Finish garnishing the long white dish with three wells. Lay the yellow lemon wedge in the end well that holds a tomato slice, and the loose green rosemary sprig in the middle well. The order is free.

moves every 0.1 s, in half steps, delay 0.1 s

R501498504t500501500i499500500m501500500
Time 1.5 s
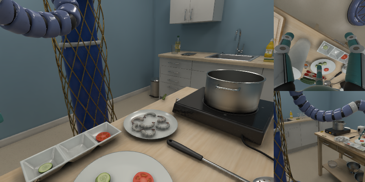C521 R401544336500600500572500569142t500418647i571541647m429541647e389481400

R512498511498500499500t500512500i490494500m510494500
R528500525495500497500
R545504541491500497500t500510499i491495499m509495499e454528528
R560506553490502495500t500507499i491495499m509495499e450532534
R568508559488502493500t500506500i490495500m510495500
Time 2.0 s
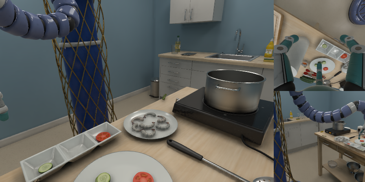C521 R406545340501600496573502569118t500433646i558533647m442533647e384484404

R584512571487502491500t500505500i490494500m510494500
R597514582485502490500t500506500i489494500m511494500
R606514590484502488500t500507500i490494500m510494500
R608518591486502488500t500508500i496497500m504497500
R608516591486502488500t500509500i496497500m504497500
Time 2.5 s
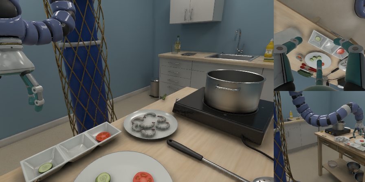C521 R425547354505599485574507567089t500443647i543525647m457525647e378489413

R611516592486502488500t500509500i497498500m503498500
R613514592486502488500t500504500i499500500m501500500e527564540
R615514593487502485500t500505500i489494499m511494499
R617512592487502485500i498499500m502499500
R620512594489500484500t500508500i492495499m508495499
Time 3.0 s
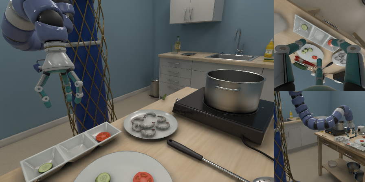C521 R447551371512596475575508565071t500453646i536521646m464521646e384499421

R620514594489500484500t500501500i504502500m496502500
R620512594491500484500e553536538
R619512592493502483500e552524535
R617514592497500482500e552512526
R618516594499500482500e554512526
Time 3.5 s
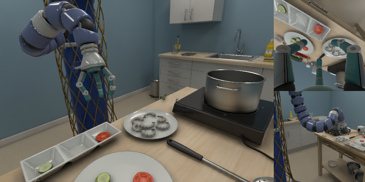C521 R470554388521593469576505565075t500454646i540523646m460523646e395505428

R616518595501500483500e560518526
R618516594501500483500
R618514594502500485500
R617514592502500487500
R615514593505498488500
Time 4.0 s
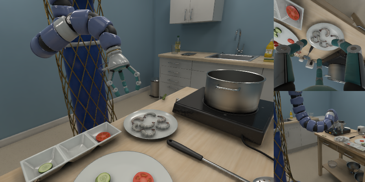C521 R494557406530590469576496564076t500454646i540523646m460523646e409509433

R615516593507498489500
R616516595507498489500
R618516594510500491500
R618514594510500493500
R618514596511500495500
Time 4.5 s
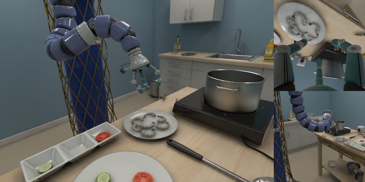C521 R517561423536590475576488564076t500454646i540523646m460523646e428515440

R616516595509500495500e605514546
R618514594509500495500e607510550
R618512594507500496500e610508555
R618512594508500498500e614506560
R618514594506500500500
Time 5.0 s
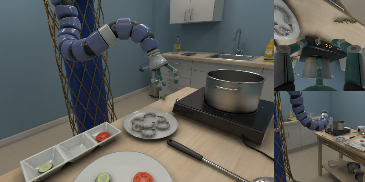C521 R540564441538591481575482563076t500454646i540523646m460523646e450518450

R618514594506502500500
R618516594505502503500
R618512596505502503500
R618514594505502503500
R618512594503502503500
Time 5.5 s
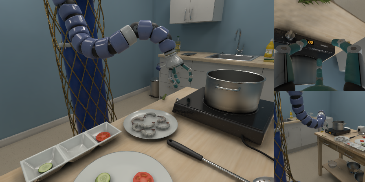C521 R563568458536592485576481561076t500454646i540523646m460523646e473517466

R620512594503502503500
R615512593503502503500
R607510587503502503500
R591510575
R572506560501500502500
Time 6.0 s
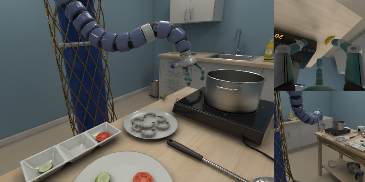C521 R585571475533594487578481560076t500454646i540523646m460523646e496512486

R550504543
R530498524
hold
hold
R500498500
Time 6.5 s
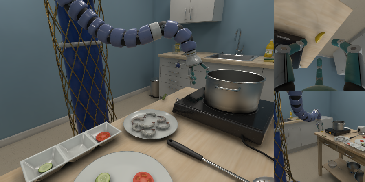C521 R592572480532594487578481560076t500454646i540523646m460523646e503509493

hold
hold
hold
hold
R498496501
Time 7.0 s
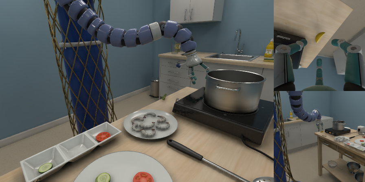C521 R592572480532594487578481560076t500454646i540523646m460523646e503509493

hold
hold
hold
R508520498t500505500i496498500m504498500
R515540495500498500500t500512500i490494500m510494500
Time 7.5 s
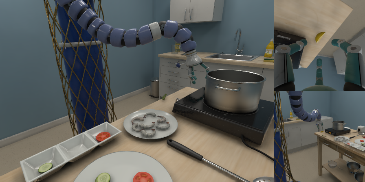C521 R592572480532594487578481560074t500455647i539522646m461522646e503509493

R524560495500496500500t500512500i490494500m510494500
R525566495t500512500i490494500m510494500e533496526
R520562496500496500500t500510500i490495500m510495500e531490526
R515552500t500506498i492496498m507496498e525494522
R507546502t500503500i497499500m503499500e517502516
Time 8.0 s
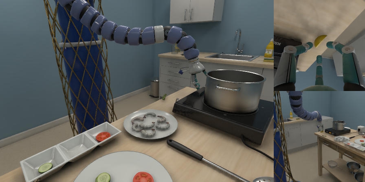C521 R597584478532594488577481562040t500473646i524514646m475514646e509508497

R502540501t500506499i494496498m506496498e512502513
R501526504t500514495i484491493m516491493
Rt500502500i497498500m503499500
Rt500494502i505503503m495503503
Rt500491504i510505505
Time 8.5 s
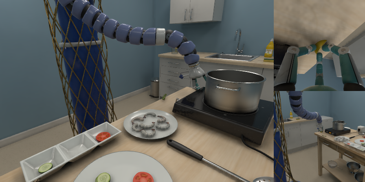C521 R597589479532594488576481562026t500479645i518511645m482511645e510509499

Rt500494502
Rt500494502i502501501
Rt500501501i497497500m504498500
Rt500503501i496497500
Ri496497500m504497500
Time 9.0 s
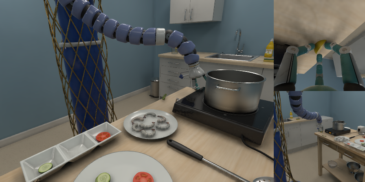C521 R597589478532594488576482562029t500478646i520511647m480512647e510509499

Rt500504501i496498500m504497500
Rt500504500i496498500m504497500
Rt500499500i501500500m505497500
Ri501500500m505496500
Rm505496500
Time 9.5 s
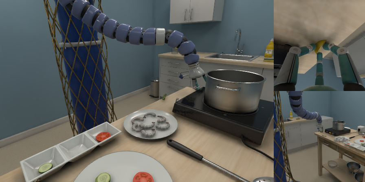C521 R597589478532594488576482562023t500480646i517510647m485510648e510508499

Rm506495499
Rm506495499
R499500502m507494499
R499498502m506494498
Rm507493498
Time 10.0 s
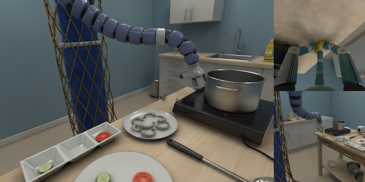C521 R597589479533594488576481562021t500479647i518510647m490509649e510509499

R498496501t500503499i496497498m506493496
R498496501t500506498i492495497m509492494
R498494501t500507498
Ri495497498
R498494501t500506498i498498499m503494497
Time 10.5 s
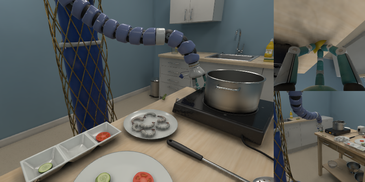C521 R597588479532594488576481562011t500480647i511507645m497506645e510508498

R498494501
R498494501t500506498i498498499
R499494502
R499494502
R499492502
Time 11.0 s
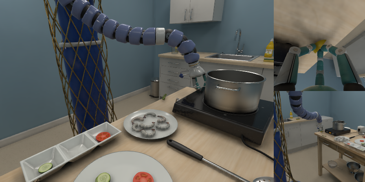C521 R597588479532594488576481562006t500483646i511506644m497503644e510508498

R498492501t500503499i497499499m504497498
R498490501
R498488501
R501484502t500502499i496499498m505498498
R501480502t500503499i495498498m506497497
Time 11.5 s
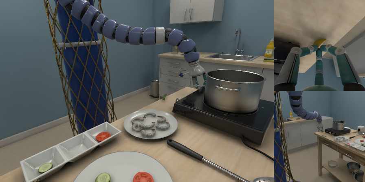C521 R597586479532594488576481562002t500486645i510505644m498500644e509508498

Rt500501502i500500503m498502503
Ri500501502
Rt500502502i498500502
Rt500505500i495498500
Rt500506500i495497500
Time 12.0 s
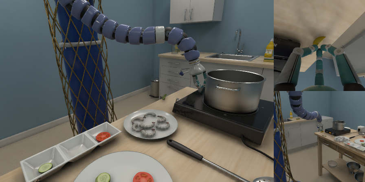C521 R597584479532594488576481562003t500488647i510506647m496502647e509508497

Rt500506499i494496499
Rt500496499i503502499m493504499
R499498498499496498500t500485499i514508499m483510499
R499500496501492498500t500484500m484509499
R500510494501490498500
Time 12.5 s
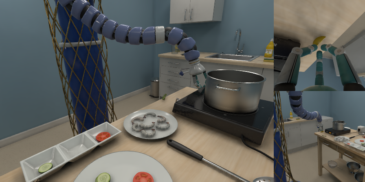C521 R597584478533594489575481563025t500479647i517510647m483510646e509508497

R498518494501492498500i505503500
R499526496502494499500
R499524498
R500516500
hold
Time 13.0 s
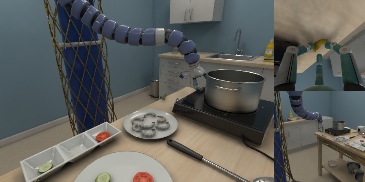C521 R598588478534594491573480566035t500474647i522513647m478513646e509510495

hold
hold
hold
Rt500506500i495497500m504498500
hold
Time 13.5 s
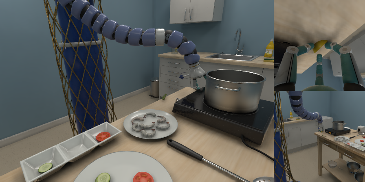C521 R597589478534594491573480566033t500476647i522512647m479513646e509510495

Rt500506500i495497500m504498500
Rt500501499i495497499m504497500
Ri495496499m504497500
R498500501i495496499m504497500
Ri496497500m504498500
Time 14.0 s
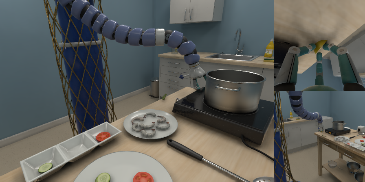C521 R597589478534594491573480566021t500479646i514509647m485509647e509510495

Ri496497500m504498500
Ri496497500m504498500
Ri495496500m504497500
Rt500499500i495496499m504497500
R497498503500504500500i495496499m505497500
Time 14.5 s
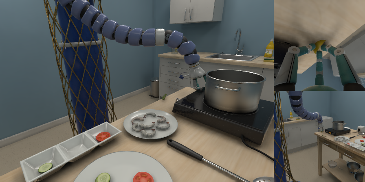C521 R597589478534594491573480566014t500478647i509507648m490506647e509510495

R492498507502512499500i494495499m505497499
R487500512502522501500m505497499
R482500516505530503500t500504499i497497497m504497497
R481500520505536503500t500505498i495496495m506497496
R479500521507540504500i496496496
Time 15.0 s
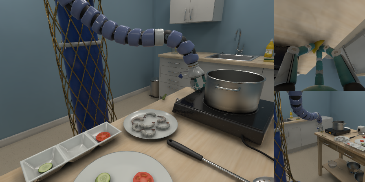C521 R595589479532594489581479554009t500478647i506505646m493504646e508510498

R478500523507542504500t500506498i495496497m506497497e498488530
R475500522507542504500e498486530
R475500522507542504500
R475500520507542504500
R475500520507544504500
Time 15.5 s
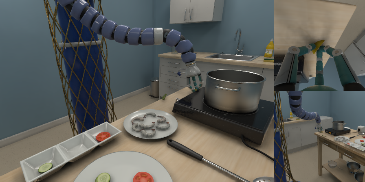C521 R591588483526595486593478529008t500479646i506505646m494504646e507508503

R474500518507544502500
R473500523509544502500
R473500521509542502500
R475500520508542500500
R475500520508542500500e496490520
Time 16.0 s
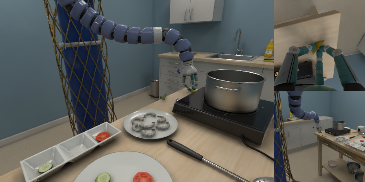C521 R586588487521596484598478499007t500480646i506504646m494504646e506508506

R475502520508542500500
R473502523508542500500
R475500520508544500500
R473500523508544500500
R475500520508544498500
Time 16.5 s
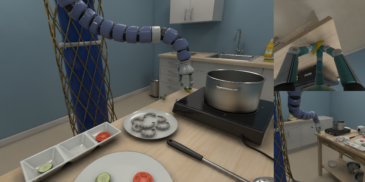C521 R581588490517597484593478470007t500481646i506505646m494505646e504506509

R475500522508542498500
R476500524507542496500e487488525
R476500524507542496500e485492519
R474500524507542496500e481502506
R475500520507540496500e477514486
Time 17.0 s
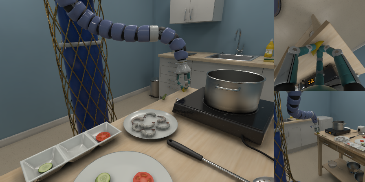C521 R577588494515598484580478444007t500481646i506504646m494504646e501504512

R476502518507536496500e479520477
R482502516505528496500e483520478
R487502512504520499500e489514484
hold
hold
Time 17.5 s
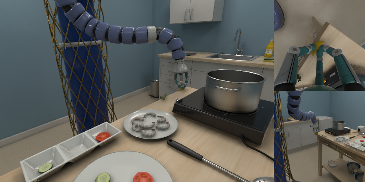C521 R573588497514598484568479430007t500481646i506504646m494504646e498507509

hold
hold
R499502502
hold
R501502502
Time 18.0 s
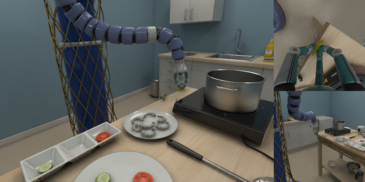C521 R573588497514598484567479429007t500481646i506504646m494504646e498507508

R503502497
R505502496
R505502496
hold
hold
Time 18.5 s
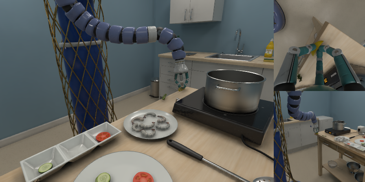C521 R574588496514598485567479429007t500481646i506504646m494504646e499507509

hold
hold
Rt500501500i497498498m503498498
Rt500497501i506503500m494503500
Rt500492501i516509500m484508500
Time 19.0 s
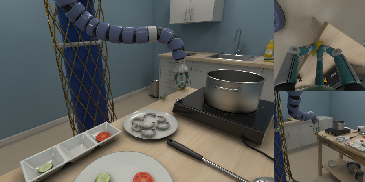C521 R574588496514598485567479429008t500480646i508504646m493505646e499507509

Rt500490501i518511501m481510501
Rm485508501
Ri507504500
hold
hold
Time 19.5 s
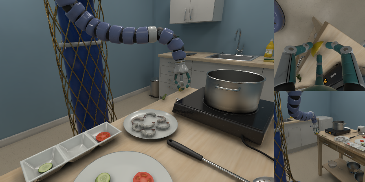C521 R574589496514598485567479429042t500470647i525514647m475515647e499507509

hold
hold
R498500499496498493500
R494502500490498488500e464532471
R488506502482496482500
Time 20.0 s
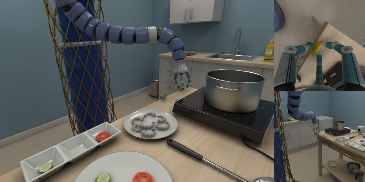C521 R574589496516597483567476430043t500470647i525514646m474515647e497509508

R484510503479494479500
R483512505478494475500
R480514504478494475500
R483512505481494477500
R488510503484496482500
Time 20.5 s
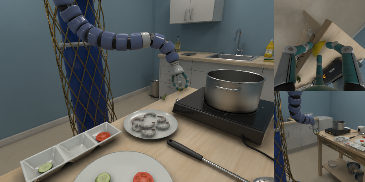C521 R571590496531590470564457437043t500470647i525514646m474515647e485518502

R492506502488496489500
R497500503494498493500
Re491524497
hold
hold
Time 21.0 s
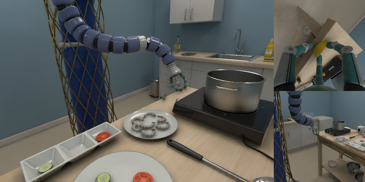C521 R570592495536587466563450440043t500470647i525514646m474515647e482522501

hold
hold
hold
Rt500503500i498499500m503498500
Rt500505500i496498500m505497500
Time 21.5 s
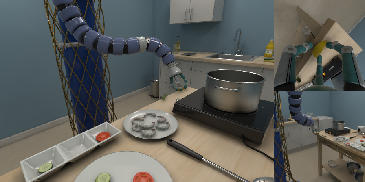C521 R571591496536587466563450440042t500471647i525514646m475515647e482522501

Rt500505500m505497500
Rt500505500i496498500m505497500
Rt500505500i496498500m505497500
Rt500505500i496498500m505497500
Rt500500499i496497500m501499499
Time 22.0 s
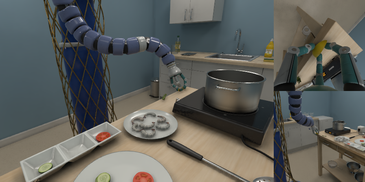C521 R571591496536587466563450440029t500478647i520512647m481511648e482522501

Rt500499499i495497500
Ri495496500
Ri495496500
Ri494496499
Ri494495499
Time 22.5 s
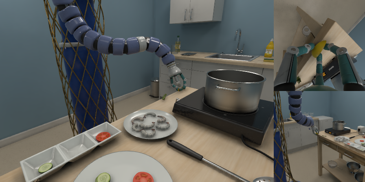C521 R571591496536587466563450440026t500476647i515510648m481511646e482522501

Ri494495499
Rt500503499i495496497m504498499
Rt500507497i491493494m509495496
R498498501t500511496i487491491m513492493
R499494502
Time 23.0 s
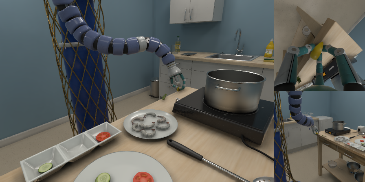C521 R571591496536587466563450440008t500483644i505503643m489506643e482522501

R501492502t500506498m507496497
R499492502i495497497
R499490502
R499490502t500505498i494496497
R498488501
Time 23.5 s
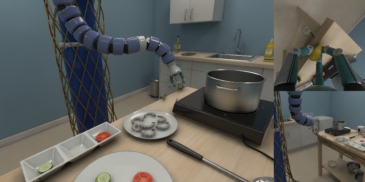C521 R571590496536587466563450440004t500485644i503502642m491504642e482522501

R501476498m506497497
R505462494
R508448491t500506498
R510440491i493496496
R508450493
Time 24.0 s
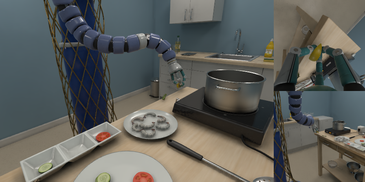C521 R572583494536587466563450440003t500485644i503502642m491504642e483518498

hold
R499484498m507497497
R498494501
hold
Rt500506497i493495496
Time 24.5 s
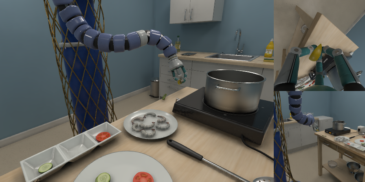C521 R572579494536587466563450440003t500485644i503502642m491504643e484516498

hold
hold
hold
hold
hold
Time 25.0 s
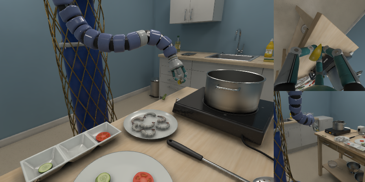C521 R572579494536587466563450440003t500485644i503502643m491504643e484516498

R485492486503502497500
R469484467505504496500
R450474444509506495500e452488408
R437468429513506494500e439482387
R429464423514506492500e429470375
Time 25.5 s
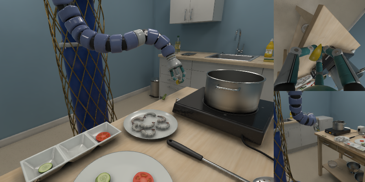C521 R567575487538587468560451437002t500485644i503502643m491504643e478515486

R424468418517508493500e423468375
R421468417515508494500
R421468417515508494500
R421470415515510495500
R418472414515510495500e408476402
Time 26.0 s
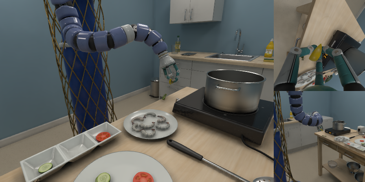C521 R552569471541588474554454429002t500486644i503502643m491504643e462510464

R416474408513512496500e404476408
R413474405513512496500e400474411
R410478400512512497500
R407480398510512497500
R405486397506514498500
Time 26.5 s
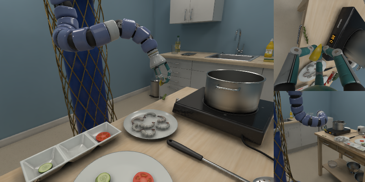C521 R535565453541588478547459422002t500486644i503502643m491504643e443505447

R404490393504516501500
R407494396504516501500
R412496401503516503500e415520467
R412498401501516504500e422546482
R410500400502516506500e428560490
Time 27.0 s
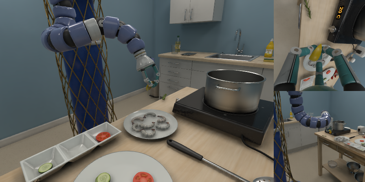C521 R515564430538589476538461416002t500486644i503502643m491504643e425507439

R407504396502516506500
R404506395504516505500
R401510392504518507500
R400512390506518507500
R400514390508518506500e436510473
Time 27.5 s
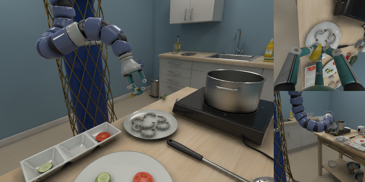C521 R498565411532591475530465411002t500486644i503502643m491504643e410512435

R399516390510516505500e440516474
R399518390512516505500e441512472
R399518390512516505500e446502466
R405516397512516505500e452494464
R411516403512514505500
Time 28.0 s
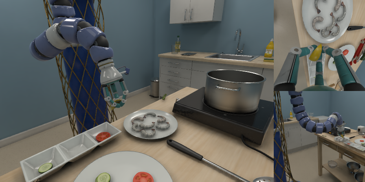C521 R478569389527594480522474406002t500486644i503502643m491504643e399514429

R423512416511512503500t500506498
R441508434507510502500
R458504456504508501500i492495495
Rt500506497m508496496
R489500493t500507497
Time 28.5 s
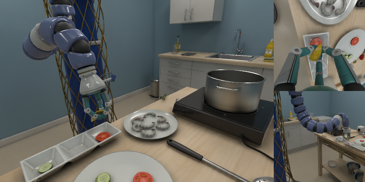C521 R466571376525596484516480403002t500486644i503502643m491504643e394513424

hold
hold
hold
R501500502
R507514496
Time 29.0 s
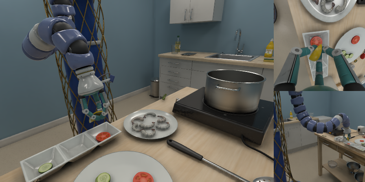C521 R466572376525596484515479403002t500486645i503502643m491504643e394513424

R514532490
R518546484
R516552485499500502500
R514548490
R508542493
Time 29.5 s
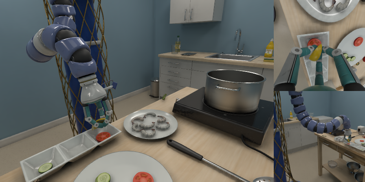C521 R469580373524596484516480403002t500487645i503502643m491504643e399517424

R504538499
R500534500
R501522502
hold
R501502502
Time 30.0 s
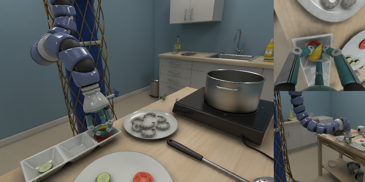C521 R469586372524596483516479403002t500487645i503502643m491504643e400520425

hold
hold
hold
hold
hold
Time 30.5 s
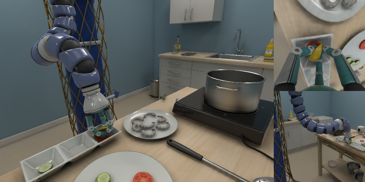C521 R469586372524596483516479403002t500487645i503502643m491504643e400520425

R501496504
hold
hold
hold
Rt500505498i494496496m506497497
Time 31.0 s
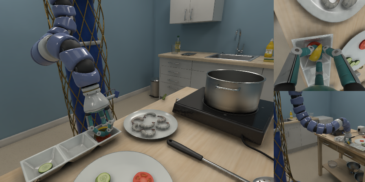C521 R469586372524596483516479403002t500487645i503502643m491504643e400520425

R501498502t500502499i498499499m502499499
Rt500499500i501501500m499501500
Rt500497500i503502500m497502500
Rt500495500i504502500m496502500
Rt500487501i516509502m490506502
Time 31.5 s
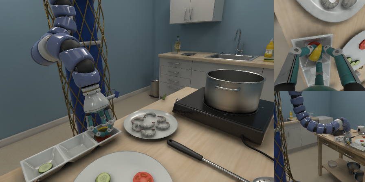C521 R469586372524596483516479403008t500483645i505504643m489506644e401520425

Ri516509502m490507502
Rt500492501i513507502m491506502
Rt500498500i507504501
Rt500499501i504502501
Rt500499501
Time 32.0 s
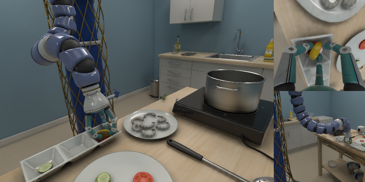C521 R469586372524596483516479403037t500472646i522513646m478513646e401520425

hold
hold
Rt500498501
hold
hold
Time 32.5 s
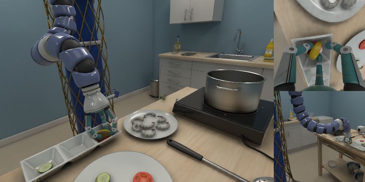C521 R469586372524596483516479403038t500472647i523513646m477513646e401520425

hold
hold
hold
R501478504t500493500i504502500m496503500
R504456507500498500500t500492500e493474492
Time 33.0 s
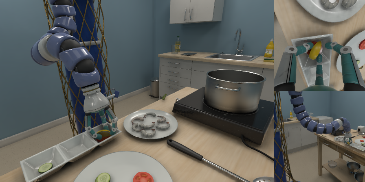C521 R469585372524596483516479403040t500470647i524514646m477514646e401520425

R518434524496494499500t500496500e492464494
R532424545490488501500t500502500
R554428569484480501500
R570436590480474502500
R580446599477470501500t500501500
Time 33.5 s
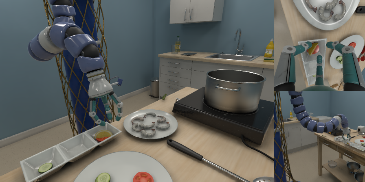C521 R476573381525594478524472407046t500468647i527515646m473516646e401514427

R584452607477468501500
R585460610479466500500e535490533
R588466614481464499500e544488529
R588474614484464501500
R589480616488464502500
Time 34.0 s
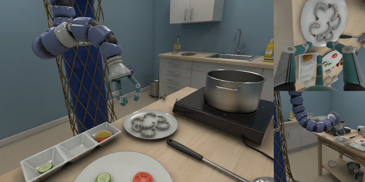C521 R493565401530591470544459420046t500469647i527515646m473516646e408512433

R589488616491464505500
R590494613493464506500e578498525
R592498614497464511500
R592502614499464517500
R592504612501466525500
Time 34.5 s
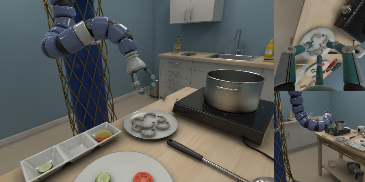C521 R511564423532591474564459435046t500469647i527516646m473516646e424512438

R589506611503466530500
R586506606504468534500e649484543
R583504603504470534500e651480551
R571504592501474533500
R561504578501478531500
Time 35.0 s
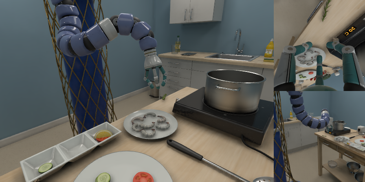C521 R527566442516597482583476450046t500469647i527516646m473516646e452509447

R552502568500482527500
R549500560501484525500
R544502558501484525500e591468552
R539502553501486523500
R538498549500486521500
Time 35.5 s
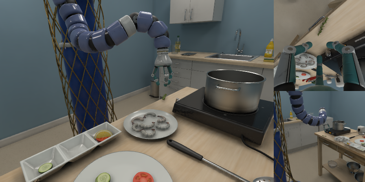C521 R536567454501599484591493460046t500469647i527516646m473516646e471505457

R533498542499488517500e562466555
R524498531499492511500
hold
R505500509499498502500
hold
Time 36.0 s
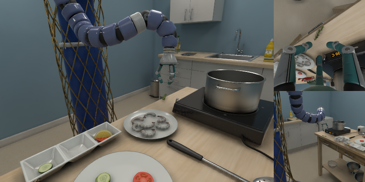C521 R541567459494599484594500465046t500469647i527516646m473516646e480501464

hold
R499498502
hold
hold
R498500501
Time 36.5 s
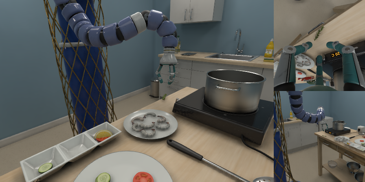C521 R541567459494599484594500465046t500469647i527516646m473516646e480501465

hold
R498500501
hold
hold
R497518503
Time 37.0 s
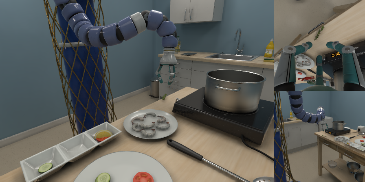C521 R540567459494599484594500465046t500469647i527516646m473516646e480501465

R495540504
R492564507
R490578507
R490576509e488540516
R495566510e491534513
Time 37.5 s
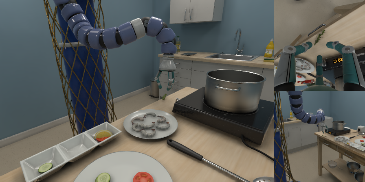C521 R539580460493599484594501465046t500469647i527516646m473516646e478508467

R496554507e493526511
R497546503
R496540501
R499534502
R499522502
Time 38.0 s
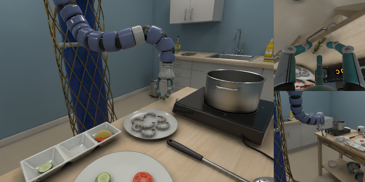C521 R539588460494599484594500465046t500469647i527516646m473516646e478513469

R499512502
hold
hold
Rt500505500i497498501m503498501
hold
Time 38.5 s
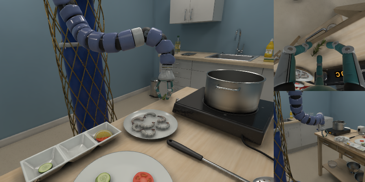C521 R539589460494599484594500465044t500470647i526515646m474516646e477513469

Rt500506500m504497500
Rt500505500i496498501m505497500
Rt500505500i496498500m505497500
Rt500505500i496498500m505497500
Rt500505500i496497500m505497500
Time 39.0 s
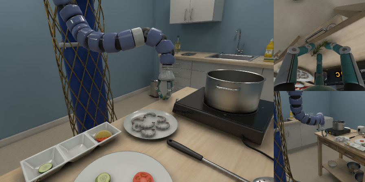C521 R539589460494599484594500465030t500478647i521512646m480512647e477514469

Rt500500499i501500500m505497499
Ri501500500m505496499
Rt500500499m505496499
Rm504496500
Rt500501500m504497500
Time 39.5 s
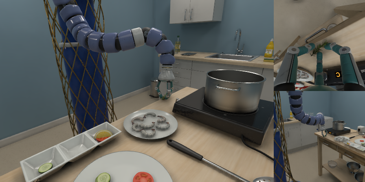C521 R539589460494599484594500465026t500477647i520512646m486509647e477514469

Rm505496500
R499500502t500503499i499498499m503497498
R499498502t500506498i495496498m505496496
R499494502
R501490502m504496497
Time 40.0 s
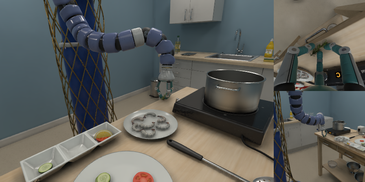C521 R538589460494599484594500465021t500477647i517511645m490508646e477514469

R501486502
R501484502i499499500m503495498
R499480502
R495472504i500498500m501495499
R489462505
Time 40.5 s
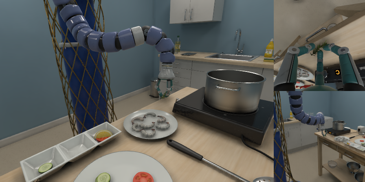C521 R538585460494599484594500465020t500477647i516510645m491508645e477512468

R485454506
R483452505
R487464506
Rm500495499
hold
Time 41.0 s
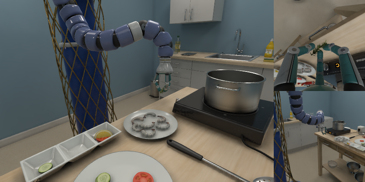C521 R536579461494598484594500465020t500477647i516510645m491508645e475509465

hold
hold
R487492485498498501500
R476488468498496501500
R461482445498492499500e457500452
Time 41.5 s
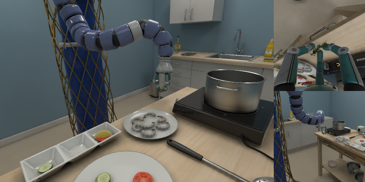C521 R534578459494598483594500466020t500477647i516510645m491508645e474508463

R450480431498490499500t500506498i501497500m499495500
R441478422497490497500
R434478411497488497500
R428478407495488497500
R426478405498488499500
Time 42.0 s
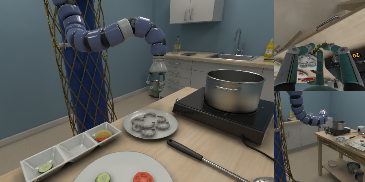C521 R523574443498598481596497473020t500477647i517510645m491507646e460507450

R423482404498488499500e413476432
R421486404498488499500e410474435
R420488407498486499500
R416492408498488501500
R416492408498488499500
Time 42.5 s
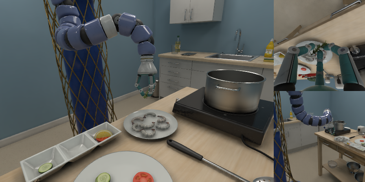C521 R508571424500598479598496481020t500477647i517510645m491507646e442502438

R416494408498488499500
R419494409498488499500
R419494411498488499500e415510467
R422494415498488499500e421526473
R421496415499488498500e424540477
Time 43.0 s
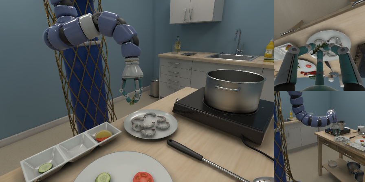C521 R492570406503597478599495489020t500477647i517510645m491507646e425503430

R420498413499488498500e430548481
R417498410500488500500e430534481
R416498408500488500500e427518480
R414500409500488500500e432518481
R412504409502488499500e433512478
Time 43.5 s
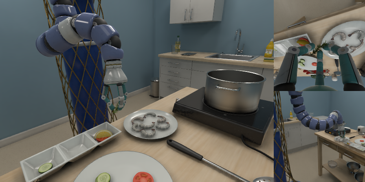C521 R477570389505598478600494498020t500477647i517510645m491507646e411509426

R413506411502488499500
R413506411502488499500
R412506414504488499500
R412508415504488499500e452504472
R417510418504488499500e461510474
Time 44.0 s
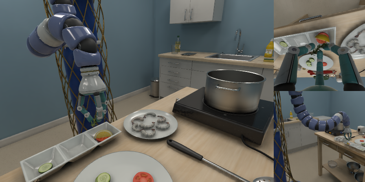C521 R457572369508598483600493506020t500477647i517510645m491507646e400509421

R428508427504488499500
R441506440502490499500
R455504459502494501500
R475500478
hold
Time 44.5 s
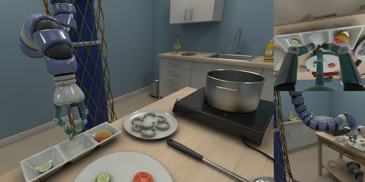C521 R448574359509599486599493512020t500477647i517510645m491507646e396510417

R496498499
hold
hold
hold
hold
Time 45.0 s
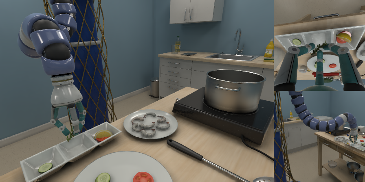C521 R448574359509599485599493512020t500477647i517510645m491507646e396510417

hold
R501498504
hold
hold
hold
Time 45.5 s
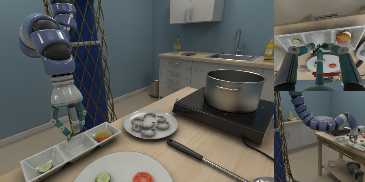C521 R448574359509599485599493512020t500477647i517510645m491507646e396510417

R503514497502496499500
R503528491504494501500
R504540486504494501500
R503542489504494501500
R504540493
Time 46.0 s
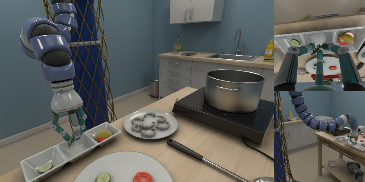C521 R448579357509599488599493514020t500477647i517510645m491507646e399512416

R501538498
R500534500
R501530502
hold
R501510502
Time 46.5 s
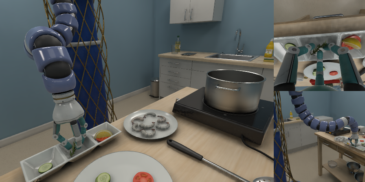C521 R449586356509599489599493516020t500477647i517510645m491507646e401515416

hold
hold
hold
hold
Rt500503499i500499500m500497499
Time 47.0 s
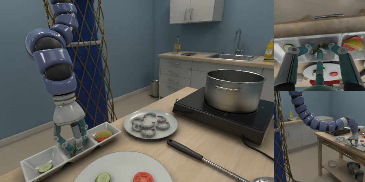C521 R449587356509599489599493516020t500477647i517510645m491507646e402516417

Rt500501500i499500500m501500500
Rt500498500i502501500m498501500
Rt500496500i504502500m496502500
Rt500495500i505502500m495502500
Rt500497500i503501500m495502500
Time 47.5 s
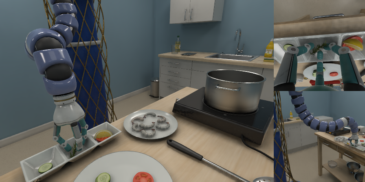C521 R449587356509599489599493516027t500473647i520512646m488509646e402516417

Rt500501499m491504500
hold
Ri500500501
Rt500501500
hold
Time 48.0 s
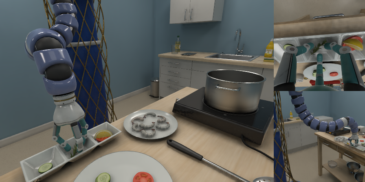C521 R449587356509599489599493515034t500474646i521512646m479513646e401516417

hold
hold
R503476503
R506450507
R502420514493500498500i501501500
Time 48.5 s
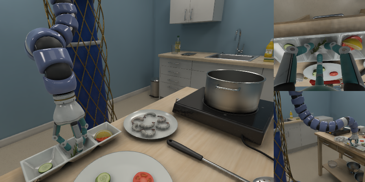C521 R449584356509599489599493515034t500474647i521512646m479513646e401514416

R495400526486500496500m499499500e443454511
R485398540480500496500e420448526
R480406552473500493500e409450538
R476416559471500494500e404456549
R475420562471500492500
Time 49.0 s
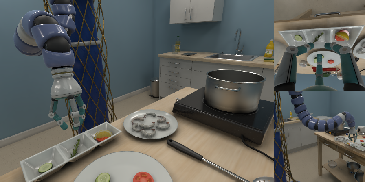C521 R446565362511596474598493516035t500474647i522513646m478512646e387505421

R476424566470500490500
R478434561472500492500e425480556
R482444551477500492500e446504549
R489460534486500494500e468514534
hold
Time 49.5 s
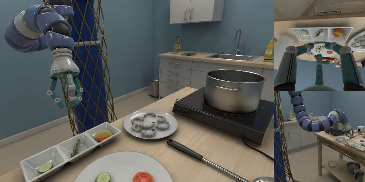C521 R443553372515589457598491517035t500474647i522513646m478512646e374502431

R498488507
hold
hold
hold
hold
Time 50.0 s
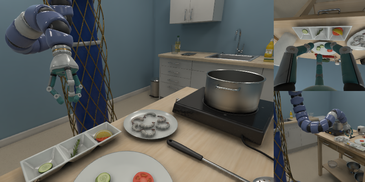C521 R442552373516588456598490517035t500474647i522513646m478512646e373503432

hold
hold
hold
hold
hold
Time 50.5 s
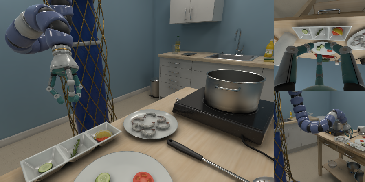C521 R442552373516588456598490517035t500474647i522513646m478512646e373503432

hold
hold
hold
hold
hold
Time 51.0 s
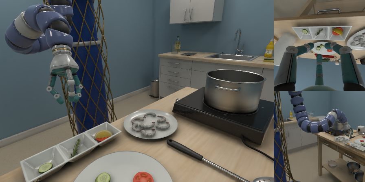C521 R442552373516588456598490517035t500474647i522513646m478512646e373503432

hold
hold
hold
hold
hold
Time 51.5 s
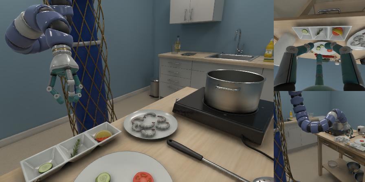C521 R442552373516588456598490517035t500474647i522513646m478512646e373503432

done
